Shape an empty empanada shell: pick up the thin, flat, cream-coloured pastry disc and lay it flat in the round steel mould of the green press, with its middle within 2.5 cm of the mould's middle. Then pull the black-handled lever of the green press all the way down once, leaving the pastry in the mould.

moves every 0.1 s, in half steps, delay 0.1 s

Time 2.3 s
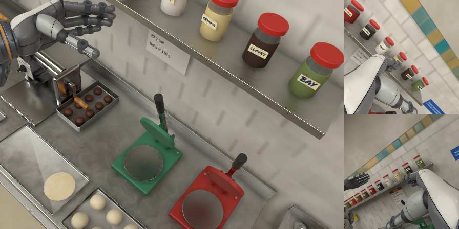C552 R502627256455510589578457545096t515488623i521606624m504606625r487607622l472604602e464678173 L483586357600505491491499400096t515512623i521394624m504394625r487393622l472396602e418637375

hold
R500502500 L500504500
R500512500e500512500 L500512500e500512500
R500524500e500524500 L500522500e497522499
R500534500e500534500 L500532500e497532499
R500542500e498540501 L500542500e504544500
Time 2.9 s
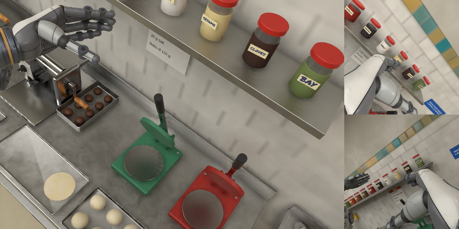C552 R502632256455510589578457545096t515488623i521606624m504606625r487607622l472604602e464683173 L483591357600505491491499400096t515512623i521394624m504394625r487393622l472396602e418642375

R500550500e494546502 L500552500e514558500
R500546500e497544502 L500548500e510550501
R500542500e500542500 L500542500e502542499
R500540500e502540499 L500540500e497538499
R500540500e500540500 L500542500e498540501
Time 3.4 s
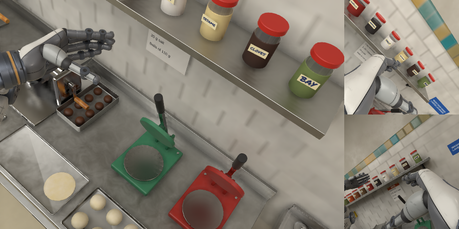C552 R502644256455510589578457545096t515488623i521606624m504606625r487607622l472604602e463694173 L483604357600505491491499400096t515512623i521394624m504394625r487393622l472396602e420655374

R500538500e500538500 L500538500e498538501
R500540500e500540500 L500540500e502540499
R500540500e502540499 L500538500e498538501
R500538500e502540499 L500538500e497538499
R500540500e500540500 L500540500e498540501
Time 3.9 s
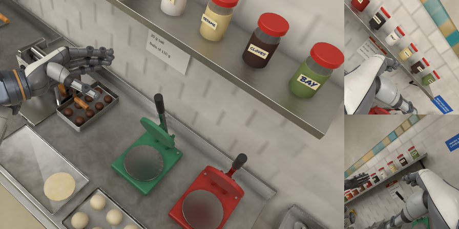C552 R502655256455510589578457545096t515488623i521606624m504606625r487607622l472604602e463705173 L483614357600505491491499400096t515512623i521394624m504394625r487393622l472396602e420666374

R500542500e500542500 L500542500e500542500
R500542500e500542500 L500542500e500544500
R500542500e500542500 L500544500e500544500
R500540500e500540500 L500540500e500540500
R500540500e500540500 L500538500e498538501
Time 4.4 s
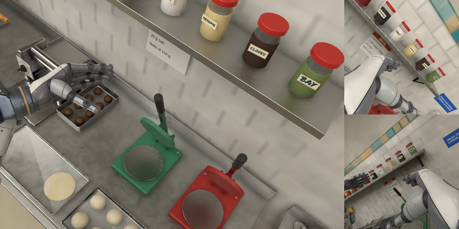C552 R502667256455510589578457545096t515488623i521606624m504606625r487607622l472604602e463717173 L483626357600505491491499400096t515512623i521394624m504394625r487393622l472396602e420678374

R500538500e500540500 L500538500e498538501
R500534500e504536500 L500536500e493534500
R500524500e508530497 L500526500e484522501
R500514500e506518498 L500514500e488510500
hold
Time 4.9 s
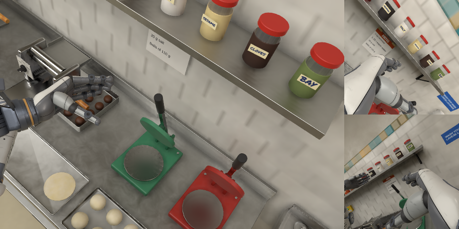C552 R502674256455510589578457545096t515488623i521606624m504606625r487607622l472604602e464725173 L483634357600505491491499400096t515512623i521394624m504394625r487393622l472396602e418685375

L500500500
hold
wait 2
Lm500501500
Li498500500m500515500r500508501l500501501
Li496500500m500547485r500538496l502520507
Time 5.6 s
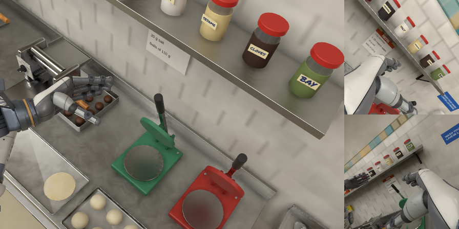C552 R502674256455510589578457545096t515488623i521606624m504606625r487607622l472604602e464725173 L483634357600505491491499400096t515512623i521394624m504398625r487395622l472396602e418685375

Li495500500m501554465r502562471l505552498
Lm502540454r502552451l507562471
Li498500500m502516466r503524452l505539452
Ll502512465
Lm501501495l500499484
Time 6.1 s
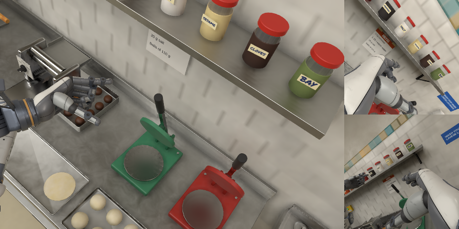C552 R502674256455510589578457545096t515488623i521606624m504606625r487607622l472604602e464725173 L483634357600505491491499400072t515512623i515395624m506456576r490460568l479462565e418685375

hold
L506508501t500497501i500503501m500500499r500500499l500499497
L515520505498502501500t500490503i500510503m500500497r500500498l501500497
L530536507495504503500t500495501i500504501m500500499r500500499l500500499
L546554508493506504500t500502499i500498499m500500501
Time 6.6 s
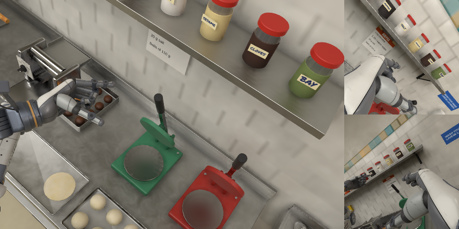C552 R502674256455510589578457545096t515488623i521606624m504606625r487607622l472604602e464725173 L486638358599506490490497401061t515505625i515402626m507456573r490460565l479461559e422690374

L555568512492508505500r500500501
L562574515490508507500t500504499
L561582517490506507500
L556590516491504508500e504582466
L549596516491502508500e491580463
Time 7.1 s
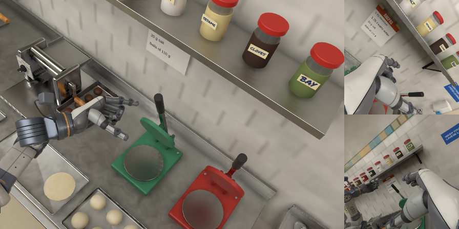C552 R503674256455510589578457545096t515488623i521606624m504606625r487607622l472604602e464725173 L502659361598510482484488402069t515511623i515397624m506456575r490460566l478461560e430712367

L538600518491500508500e482578457
L526604521492498510500e474576452
L517604522493496512500e466568451
L508602523495496510500e459558451
L497602521495494510500e450552449
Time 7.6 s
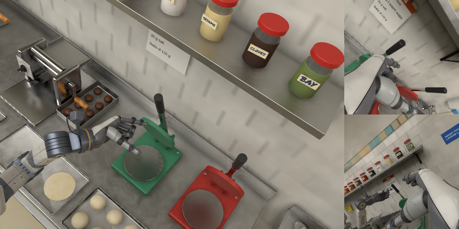C552 R503674256455510589578457545096t515488623i521606624m504606625r487607622l472604602e464725173 L509687367597518483487480403069t515511623i515397624m506456575r490460566l478461560e422732354

L486602519496492512500e447544448
L479600516497492514500e445536448
L473600513499492513500e439530446
L464600511500492514500
L459596510501492516500
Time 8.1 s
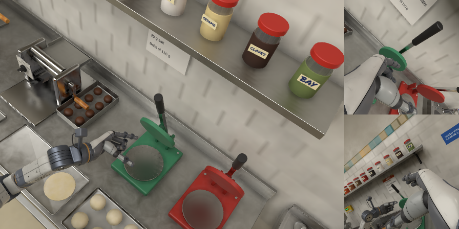C552 R502675256455510589578457545096t515488623i521606624m504606625r487607622l472604602e464725173 L503716371595529489496477403069t515511623i515397624m506456575r490460566l478461560e406741339

L453590509501490516500
L445590507502490518500e435500444
L441586508505492518500e433492448
L435580506505492518500e436486449
L427576502504492521500e435478451
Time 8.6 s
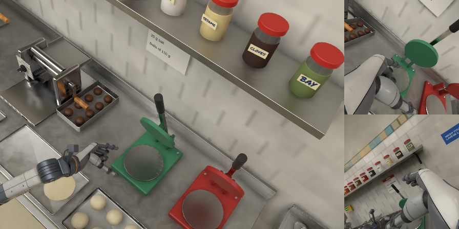C552 R502674256455510589578457545096t515488623i521606624m504606625r487607622l472604602e464725173 L487740374590544498508480402069t515511623i515397624m506456575r490460566l478461560e389741324

L422568501505494523500e427462464
L418564498507494522500e424450475
L415562498507494522500e429446475
L416556495507496522500e443452463
L413554494508496523500e456458450
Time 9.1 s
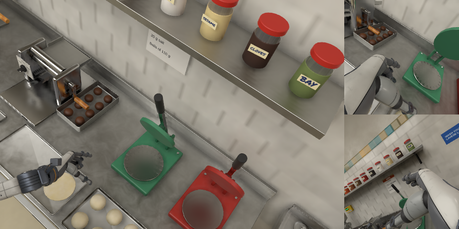C552 R502674256455510589578457545096t515488623i521606624m504606625r487607622l472604602e464725173 L464758374578562506516489402069t515511623i515397624m506456575r490460566l478461560e370729315

L411554491508496523500e463460443
L414556489507496522500e474466441
L419562488506496520500e484476446
L434568486506496517500e492484458
L455572482505498511500e501496473
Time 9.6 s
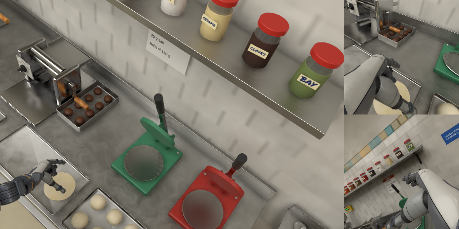C552 R502674256455510589578457545096t515488623i521606624m504606625r487607622l472604602e464725173 L441775371565575513521499402069t515511623i515397624m506456575r490460566l478461560e364721300

L475566480e507506481
L489552483499500503500e508512490
L498534489e508510497
hold
L500504500
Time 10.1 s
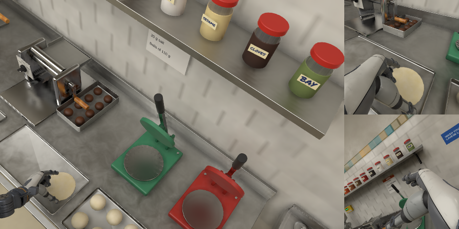C552 R502674256455510589578457545096t515488623i521606624m504606625r487607622l472604602e464725173 L438787367563577514521500402069t515511623i515397624m506456575r490460566l478461560e365722297

hold
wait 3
L499498503
hold
hold
hold
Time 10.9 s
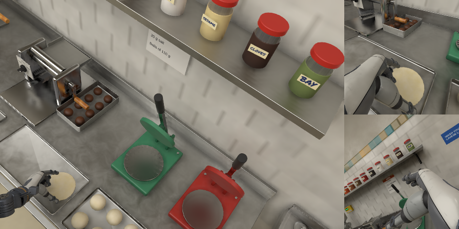C552 R502674256455510589578457545096t515488623i521606624m504606625r487607622l472604602e464725173 L438787368562577514521500402069t515511623i515397624m506456575r490460566l478461560e365722298

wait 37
L498502501
L498508504
L498510504e499502510
L500510504e497500514
L498510504e499502510
L499510506499498498500e503504505
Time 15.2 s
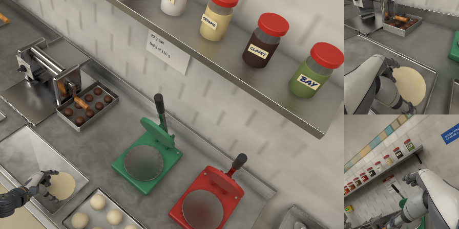C552 R502674256455510589578457545096t515488623i521606624m504606625r487607622l472604602e464725173 L437789369562577514521500402069t515511623i515397624m506456575r490460566l478461560e365723300

L499510506
L497510507500500500500
L497510507
L499508506
L500510504
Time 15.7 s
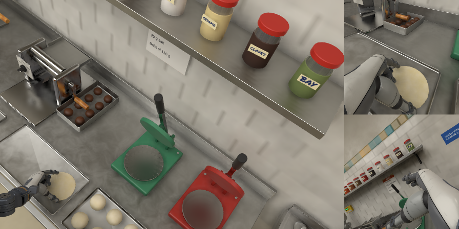C552 R502674256455510589578457545096t515488623i521606624m504606625r487607622l472604602e464725173 L437792370563576514522500402069t515511623i515397624m506456575r490460566l478461560e366724301

L500510504
L500510504
L499510503
L500500500
L500498500
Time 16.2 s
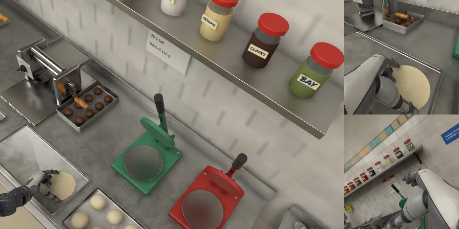C552 R502674256455510589578457545096t515488623i521606624m504606625r487607622l472604602e464725173 L437793371563576514522500402070t516511623i516397624m506456575r490460566l478461560e367725301

Lt498498501i499499500
Li499499500
hold
hold
L500506500
L500508500
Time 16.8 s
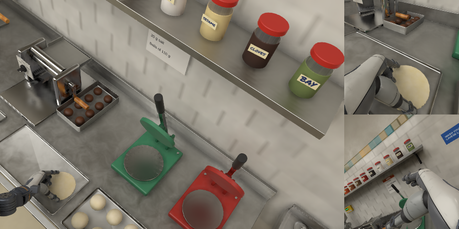C552 R502674256455510589578457545096t515488623i521606624m504606625r487607622l472604602e464725173 L437793371563576514522500402069t515510624i515396624m506456575r490460566l478461560e367725301

L500508500t498499500i499501500
hold
Li498501500
hold
Lt497498500
Lt497497501i498503501
Lt498485502i499515502
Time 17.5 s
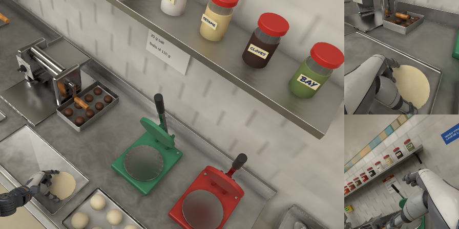C552 R502674256455510589578457545096t515488623i521606624m504606625r487607622l472604602e464725173 L437793371563576514522500402070t516511623i515395624m506456575r490460566l478461560e367726301

Lt499487503i500514503m500500498r500500499l501500499
L499508498t499478503i500521503m500500497r500500497l501500497
Lt499474502i501527503m500500497
Li500527503m500500497r500500497l501500497
Lm500500497r500500497l501499497
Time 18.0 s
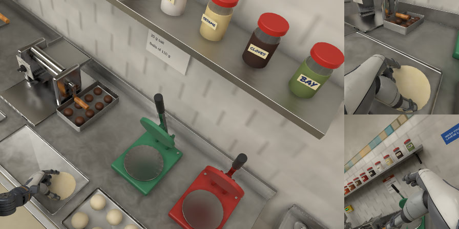C552 R502674256455510589578457545096t515488623i521606624m504606625r487607622l472604602e464725173 L437793371563576514522500402061t518504625i517400625m507456571r490460563l479461557e367725301

Lm500500497r500500497
Lm500500497r500500497l500500498
Lm500500497r500500497l500500498
L503502498
L503492498m500500497r499499498l500499498
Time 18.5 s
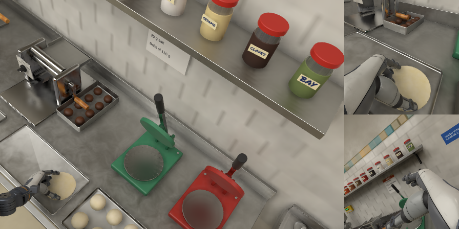C552 R502674256455510589578457545096t515488623i521606624m504606625r487607622l472604602e464725173 L437793371563576514522500402060t518503625i516401626m507456566r491460558l479460553e367725301

L506476498
L507458500
L511444502m500499498r500499499l500499499
L515434505
L536436508500506500500e483474551
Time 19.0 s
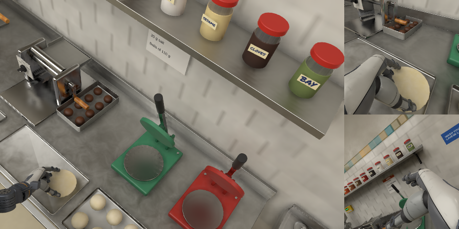C552 R502674256455510589578457545096t515488623i521606624m504606625r487607622l472604602e464725173 L439781372563577514522500402060t516503625i515401626m507455563r490459557l478459551e363719305

L561446513500512500500r500498499e498490578
L581460519500514500500e518516579
L589474523500516500500e536532574
L592486524500518500500
L592494524500520500500
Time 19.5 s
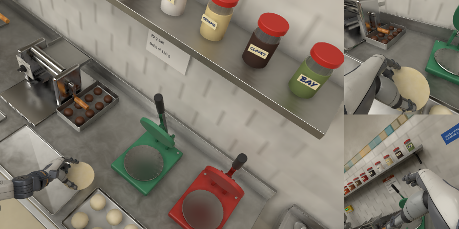C552 R502674256455510589578457545096t515488623i521606624m504606625r487607622l472604602e464725173 L460772376564577505509500400060t516503625i515402626m507455563r490457556l478459551e368723325

L593498523500520500500
L592502524500518500500e563514579
L592504524500518500500e568508575
L590504525500518500500e571502569
L587504524500518500500e572498560
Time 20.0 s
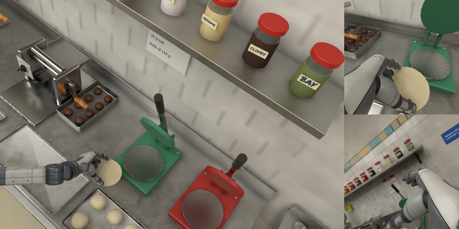C552 R502674256455510589578457545096t515488623i521606624m504606625r487607622l472604602e464725173 L485772382564577494491499400060t516503625i515402626m507455563r490457556l478459551e386727346

L592504524500518500500e579496556
L589508528500516500500e583496547
L588512533500514500500e584494538
L578518540500512500500
L563524545500508500500
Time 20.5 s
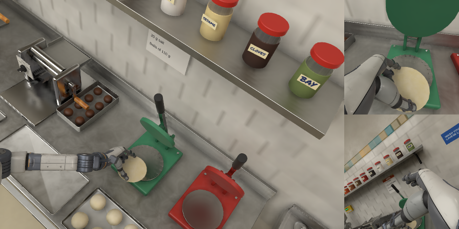C552 R503674256455510589578457545096t515488623i521606624m504606625r487607622l472604602e464725173 L509775391562577484476499403060t516503625i515402626m507455563r490457556l478459551e409725359

L547526543
L536524541
L527522530
L520518523
L511510514
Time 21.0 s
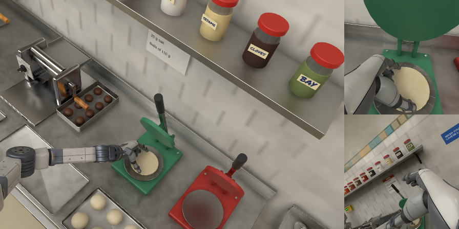C552 R503674256455510589578457545096t515488623i521606624m504606625r487607622l472604602e464725173 L519781401561577483475499403060t516503625i515402626m507455563r490457556l478459551e423725360

hold
hold
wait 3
L499502498
hold
hold
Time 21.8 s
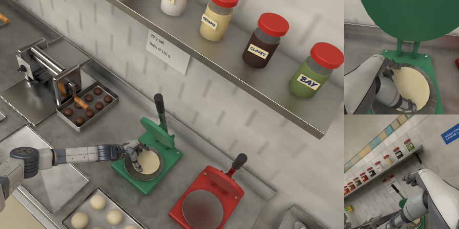C552 R502674256455510589578457545096t515488623i521606624m504606625r487607622l472604602e464725173 L519782402561577483475499403060t516503625i515402626m507455563r490457556l478459551e424725360

hold
L500502500
L496504500
L493506500
L493506500
L496508498
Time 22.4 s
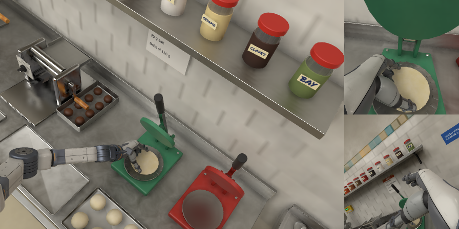C552 R502674256455510589578457545096t515488623i521606624m504606625r487607622l472604602e464725173 L518783402562577483475499403060t516503625i515402626m507455563r490457556l478459551e423726359

L497508499
L500510500
L499512498
L499498498
hold
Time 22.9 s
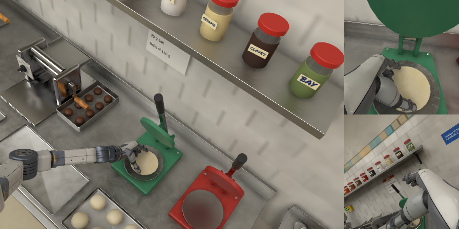C552 R502674256455510589578457545096t515488623i521606624m504606625r487607622l472604602e464725173 L517784401562577484475500403060t516503625i516402626m507455563r490457556l478459551e423726359

hold
L500500500
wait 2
Lt499478502i500523503
Lt499487502i500514502m500501503r500502502l500501501
L500498500t499501500i499500500m500501506r500501503l501502506
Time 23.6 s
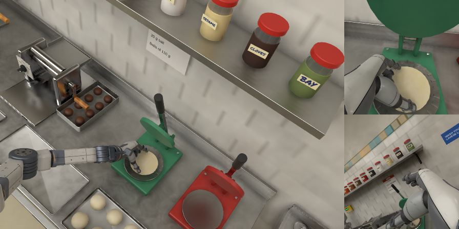C552 R502674256455510589578457545096t515488623i521606624m504606625r487607622l472604602e464725173 L518784402562577484475499403060t515504625i516402626m507455563r490458556l478459551e423726359

Lt500508498i500493498m500502508r500501506l501502505
Lt500509497i500491497m500501508r500501505l500501503
Lt500508498m500500506l500500502
Lt500503499r500500502
Li500498499r500500502l500500502
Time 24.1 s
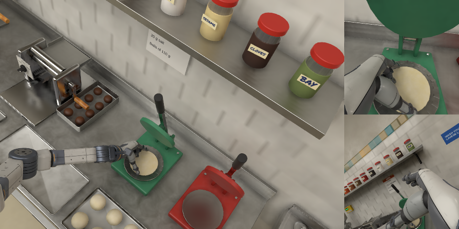C552 R502674256455510589578457545096t515488623i521606624m504606625r487607622l472604602e464725173 L517783402562577483475499403071t515513623i515397625m507457574r490459563l478461557e423726359

Li500497499r500500502
Lr500500502l500500502
hold
Lr500501501l501500501
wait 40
L500494500
L499482498
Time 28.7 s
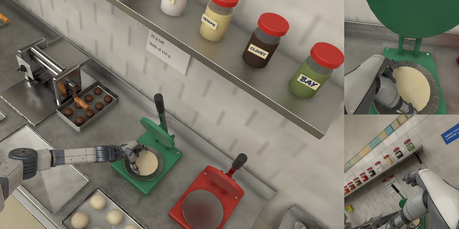C552 R502674256455510589578457545096t515488623i521606624m504606625r487607622l472604602e464725173 L518783402562577483475499403072t515513623i515395624m507457574r490460566l479461560e422726359

L493470493
L481458481503504501500
L469450470504506500500
L456444454503510498500
L450436452505514497500
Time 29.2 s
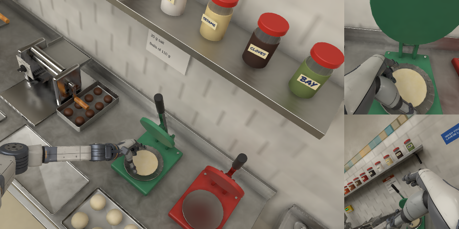C552 R502674256455510589578457545096t515488623i521606624m504606625r487607622l472604602e464725173 L512773397561577484472501404072t515513623i515395624m507457574r490460566l479461560e410721362

L454422463508518497500
L464408478511522498500
L478400492512526497500
L488396503512528497500e470428517
L493394512512528497500e478452507
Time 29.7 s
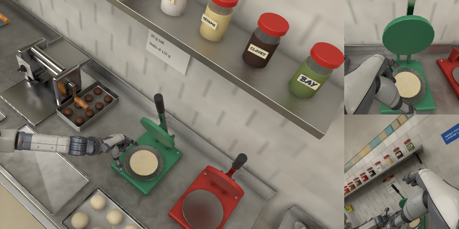C552 R502674256455510589578457545096t515488623i521606624m504606625r487607622l472604602e464725173 L502750390560578479455511411072t515513623i515395624m507457574r490460566l479461560e396703367

L495396518512526497500e483480499
L496398524513526494500e496502498
L499402527514526496500e510512501
L501400528514526496500e524504508
L503396527512528497500
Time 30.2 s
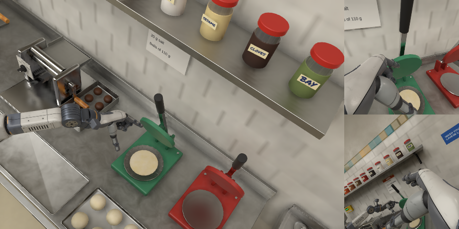C552 R502674256455510589578457545096t515488623i521606624m504606625r487607622l472604602e464725173 L501722395557578475436523427072t515513623i515395624m507457574r490460566l479461560e396701367

L505394526512528497500
L509398525514526496500
L511396528514526496500
L513400532514526496500
L520402530514528496500
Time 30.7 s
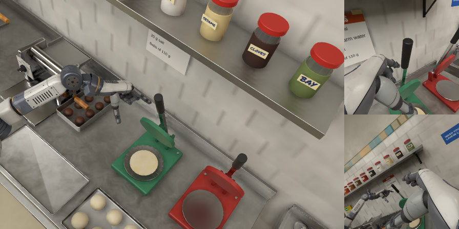C552 R502674256455510589578457545096t515488623i521606624m504606625r487607622l472604602e464725173 L503693403552580470421533449072t515513623i515395624m507457574r490460566l479461560e409690373

L531420523514528496500
L557456511514524496500
L572496501511516495500
L562528493505508497500
L543542489502502499500
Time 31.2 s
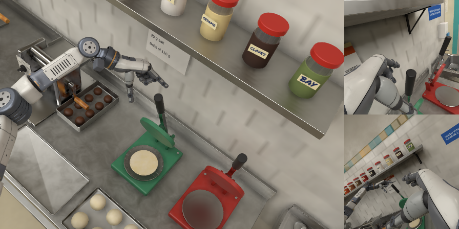C552 R503675256455510589578457545096t515488623i521606624m504606625r487607622l472604602e464725173 L516681406549582469413540471072t515513623i515395624m507457574r490460566l479461560e425672373

L524538489
L515526490
hold
hold
hold
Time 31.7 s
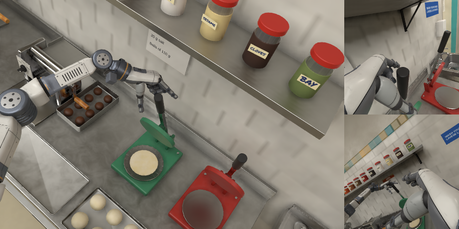C552 R503674256455510589578457545096t515488623i521606624m504606625r487607622l472604602e464725173 L521688404549582469413541471072t515513623i515395624m507457574r490460566l479461560e426673374

hold
L500500500
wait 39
Lt500489502i500505502
hold
Li500505501
Lt500495500i500505500
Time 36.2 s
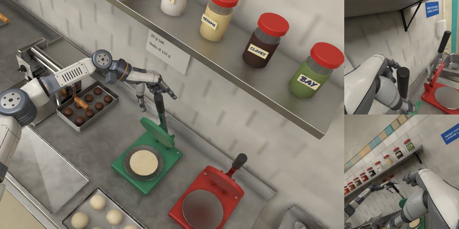C552 R502674256455510589578457545096t515488623i521606624m504606625r487607622l472604602e464725173 L521688404549582469413541471059t515502625i515401626m507457574r490460566l479461560e426673374

Lt500496500i500504500
Lt500497500i500504500
Lt500496500i500505500
Lt500496500
Lt500496500i500504500
Lt500496500i500504500
Lt500496500i500505500
Lt500496500i500504500
Lt500497500i500505500
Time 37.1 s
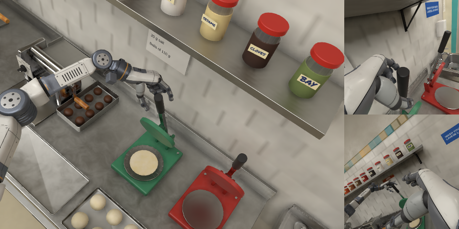C552 R502674256455510589578457545096t515488623i521606624m504606625r487607622l472604602e464725173 L521688404549582469413541471042t515492625i516414626m507457574r490460566l479461560e426673374

Lt500497500i500505500
Lt500497500i500505500
Lt500497500i500505500
Lt500497500i500505500
Lt500497500i500505500
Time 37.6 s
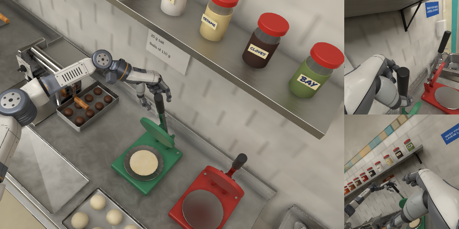C552 R502674256455510589578457545096t515488623i521606624m504606625r487607622l472604602e464725173 L521688404549582469413541471033t515487625i516422626m507457574r490460566l479461560e426673374

Lt500497500i500505500
Lt500496500i500505500
Lt500496500i499505500
Lt500496500i499505500
Lt500495500i500506500
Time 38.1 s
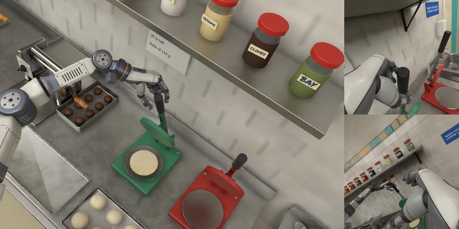C552 R502674256455510589578457545096t515488623i521606624m504606625r487607622l472604602e464725173 L521688404549582469413541471024t515482625i515429626m507457574r490460566l479461560e426673374

Lt500495500i500506500
Lt500495500i500506500
Lt500495500i500501500
Lt500495500i500500499
Lt499495500
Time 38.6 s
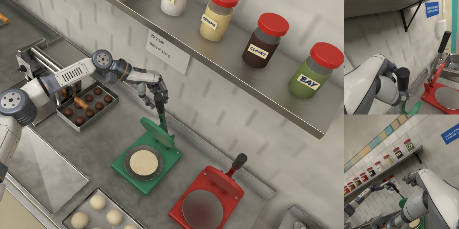C552 R503674256455510589578457545096t515488623i521606624m504606625r487607622l472604602e464725173 L521688404549582469413541471015t515475625i515432626m507457575r490460566l479461560e426673374

Lt500495500
Lt500495500
Lt500499500
L500500500t500494498i501507499m500500499l500500499
Lt501489496i502513497m500500497r500500497l500500497
Lt501485495i502516495
Li502515496m500500497r500500497l501500497
Lt501485496i502515496m500500497r500500497l501499498
L500500500m500500497r500500497l501499498
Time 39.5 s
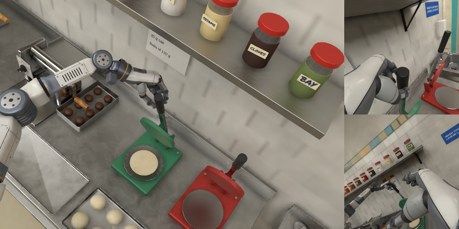C552 R503674256455510589578457545096t515488623i521606624m504606625r487607622l472604602e464725173 L521688404549582469413541471010t515470624i515433625m507456570r490460562l479460556e426673374

Lt501484495i502516495m500500497r500500497l500500498
Lm500500497r500500497l500500498
Lm500500497l500500498
L495502496502500499500i503516495m500500497r499499498l500499498
L484504486503500498500
L475512476505500497500i503517495m500499498r500499499l500499499
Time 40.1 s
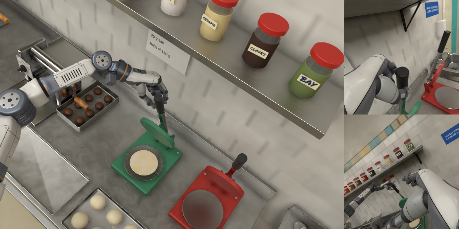C552 R503675256455510589578457545096t515488623i521606624m504606625r487607622l472604602e464725173 L520689402549582470414542472009t515469624i515433625m507456565r490460557l479459552e423675374

L468518466506500494500
L460526457507502493500m500499498r500498499l500499499
L454534447511502491500e431570492
L448544441512500490500
L443552437512500490500
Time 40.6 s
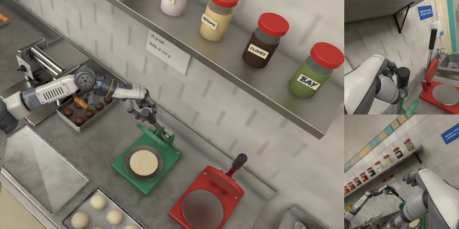C552 R503675256455510589578457545096t515488623i521606624m504606625r487607622l472604602e464725173 L511697390555580477417550476010t515469624i516432625m507455562r490458556l478458551e405692372

L443562437514500489500
L445568440515500490500
L446574442513502491500e437576443
L448582445513502491500
L454584451512500490500
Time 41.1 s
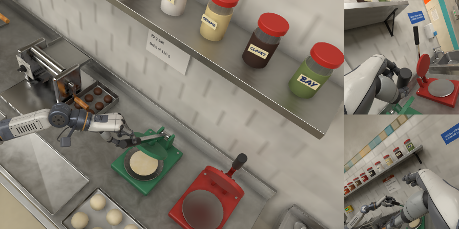C552 R503675256455510589578457545096t515488623i521606624m504606625r487607622l472604602e464725173 L498714374564576488423562484010t515468624i516432625m507455562r490458556l478458551e387711359

L455590453513500491500t502487496r500499499
L457592459513500491500
L463594465513500491500
L465598468513500491500
L468600476513500491500
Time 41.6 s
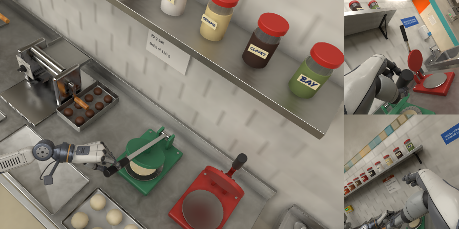C552 R503675256455510589578457545096t515488623i521606624m504606625r487607622l472604602e464725173 L489737362572569497431572493010t514468624i516431625m507455562r490457556l478458551e379730334

L472606482513500491500e519558397
L477606486513500491500e527544413
L480604491513498491500e534536428
L483598496513498494500t504487496
L487586501511498495500
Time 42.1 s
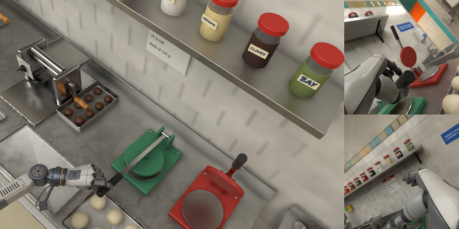C552 R503675256455510589578457545096t515488623i521606624m504606625r487607622l472604602e464725173 L485762357579561505439579503010t514468624i517431625m507455562r490457556l478458551e388743311

L491572504508498497500
L493560507506498498500
L494546509504498500500
L495530508
L495520508500496504500
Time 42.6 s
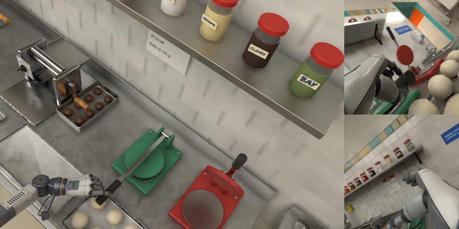C552 R502674255455510589578457545096t515488623i521606624m504606625r487607622l472604602e464725173 L485773357583556508444582508009t514467624i517430626m507455562r490457556l478458551e395746308

L495518508t505489497
hold
hold
L497504507495496508500
L498490508494496509500
L498468508493498507500
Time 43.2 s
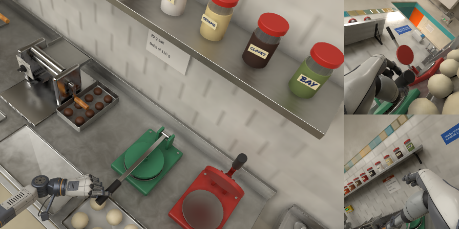C552 R502675256455510589578457545096t515488623i521606624m504606625r487607622l472604602e464725173 L485773357582557508442581507010t515467624i517430626m507455562r490457556l478458551e394746308

L497450509492498510500e455478527
L500436514489498512500e444468543
L502426518486498511500e448462555
L506414520486496511500
L509406525485496514500
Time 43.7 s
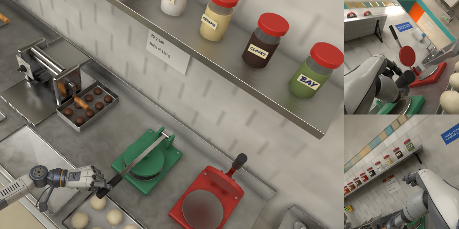C552 R503674256455510589578457545096t515488623i521606624m504606625r487607622l472604602e464725173 L486755358577564503436577501010t516467624i517430626m507455562r490457556l478458551e382737320

L513406532485498514500
L517408537484498513500e477410620
L519410540483498511500e496412608
L524414541485498510500e518438583
L530414547486498511500e539462568
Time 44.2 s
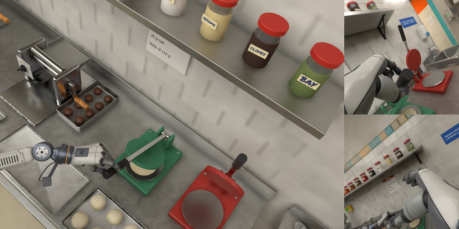C552 R503675256455510589578457545096t515488623i521606624m504606625r487607622l472604602e464725173 L491730365569572493428568491009t518466624i516430626m507455562r490457556l478458551e379717349

L534418552484498513500e547462565
L538424554484496513500e551452564
L540428558484496513500t500491497e556446561
L542432561486498511500e562444555
L543436563486498511500e565440549
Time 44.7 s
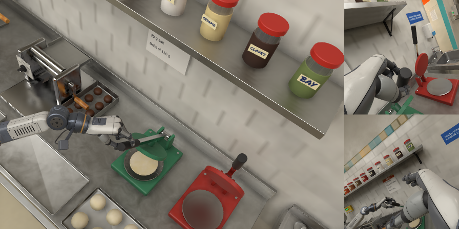C552 R503674256455510589578457545096t515488623i521606624m504606625r487607622l472604602e464725173 L501708378561578483421558481008t519466624i516431626m507455562r490457556l478458551e394704366

L545440566486498511500
L546448568486498511500
L545452566488498510500t498491497
L545458562488498510500
L539468553491498508500
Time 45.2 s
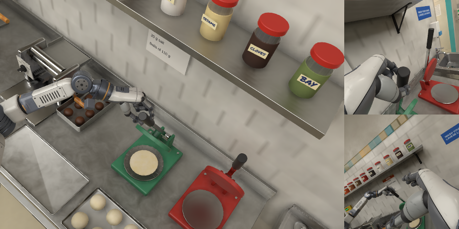C552 R503675256455510589578457545096t515488623i521606624m504606625r487607622l472604602e464725173 L514693394552581473415547475008t519466623i516431626m507455562r490457556l478458551e413684374

L532476546494498506500t497491497i503520494
L522484534495498503500
L515490524497498502500
L509496513
Lt496490497i502520493
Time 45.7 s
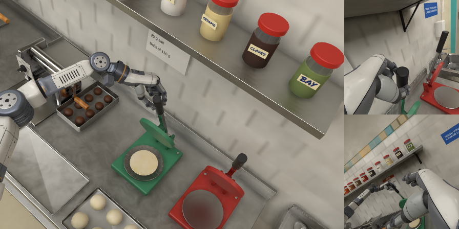C552 R503675256455510589578457545096t515488623i521606624m504606625r487607622l472604602e464725173 L521688403549581469413541471008t519467623i516432626m507455562r490457556l478458551e425674374

L498500501500500500500
Li502519494
hold
Lt497492498i502514496
Lt499497499i501505499
Lt500501500i500499500
Lt500503500i500497500
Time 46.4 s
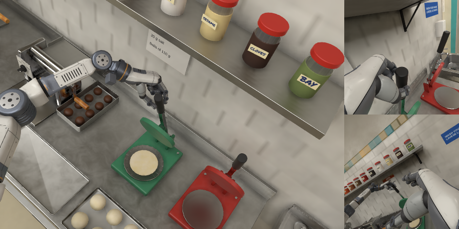C552 R503674256455510589578457545096t515488623i521606624m504606625r487607622l472604602e464725173 L521688403549581468413541471010t518468624i515431625m507455562r490457556l478458551e425673374

Lt500505500i500496500
Lt498520501i500484500m500501505r500502504l500502504
Lt498531501i501472499m500501506r500501503l500501503
Lt498529501i500476500m499500507r500502506l501502506
Lt499519500m499500506l500500503
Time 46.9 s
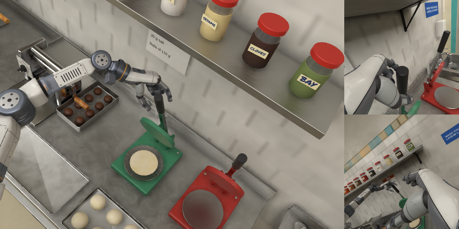C552 R502674256455510589578457545096t515488623i521606624m504606625r487607622l472604602e464725173 L521688403549581469413541471053t516497625i515402626m507456568r490459560l478460555e425674374

Lt499510499i500497500m500500505l500500503
Lr500500502l500500502
L498498501i500499500m500500502r500500502
L497494502r500500502
L490484507r500500502l500500501
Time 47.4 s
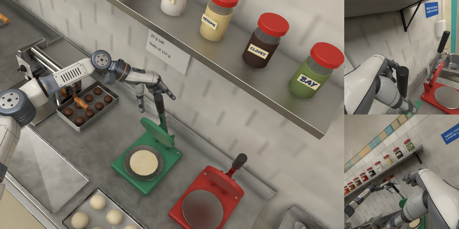C552 R502674256455510589578457545096t515488623i521606624m504606625r487607622l472604602e464725173 L520688403549581469413541471064t515507624i515400625m506456574r490460564l478460558e425674374

L482470512
L466452517
L453442516r500500501l501501501
L434458497
L417484475
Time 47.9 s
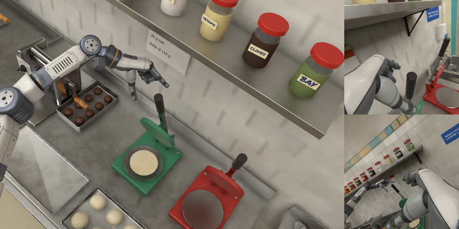C552 R503674256455510589578457545096t515488623i521606624m504606625r487607622l472604602e464725173 L509676406549581469413541471064t515507624i515400626m506456574r490460566l479461560e420673374

L416506459
L427518454
L447520463e468566492
L463516476
L481510489
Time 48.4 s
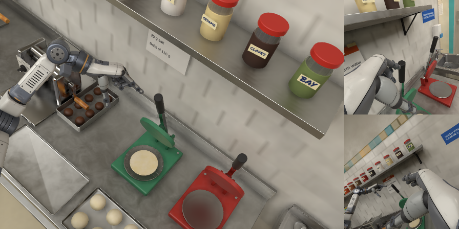C552 R503674256455510589578457545096t515488623i521606624m504606625r487607622l472604602e464725173 L492679397549581469414541471064t515507624i515400626m506456574r490460566l479461560e409693373

hold
hold
hold
hold
hold
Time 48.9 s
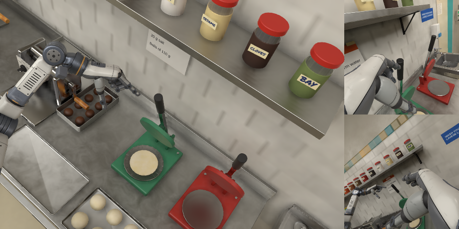C552 R502674256455510589578457545096t515488623i521606624m504606625r487607622l472604602e464725173 L492680396549581469413541471064t515507624i515400626m506456574r490460566l479461560e409694373

hold
hold
hold
hold
hold
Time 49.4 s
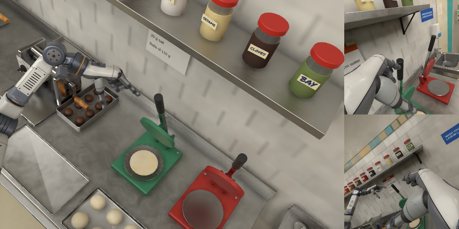C552 R502674256455510589578457545096t515488623i521606624m504606625r487607622l472604602e464725173 L492680396549581469413541471064t515507624i515400626m506456574r490460566l479461560e409694373

done
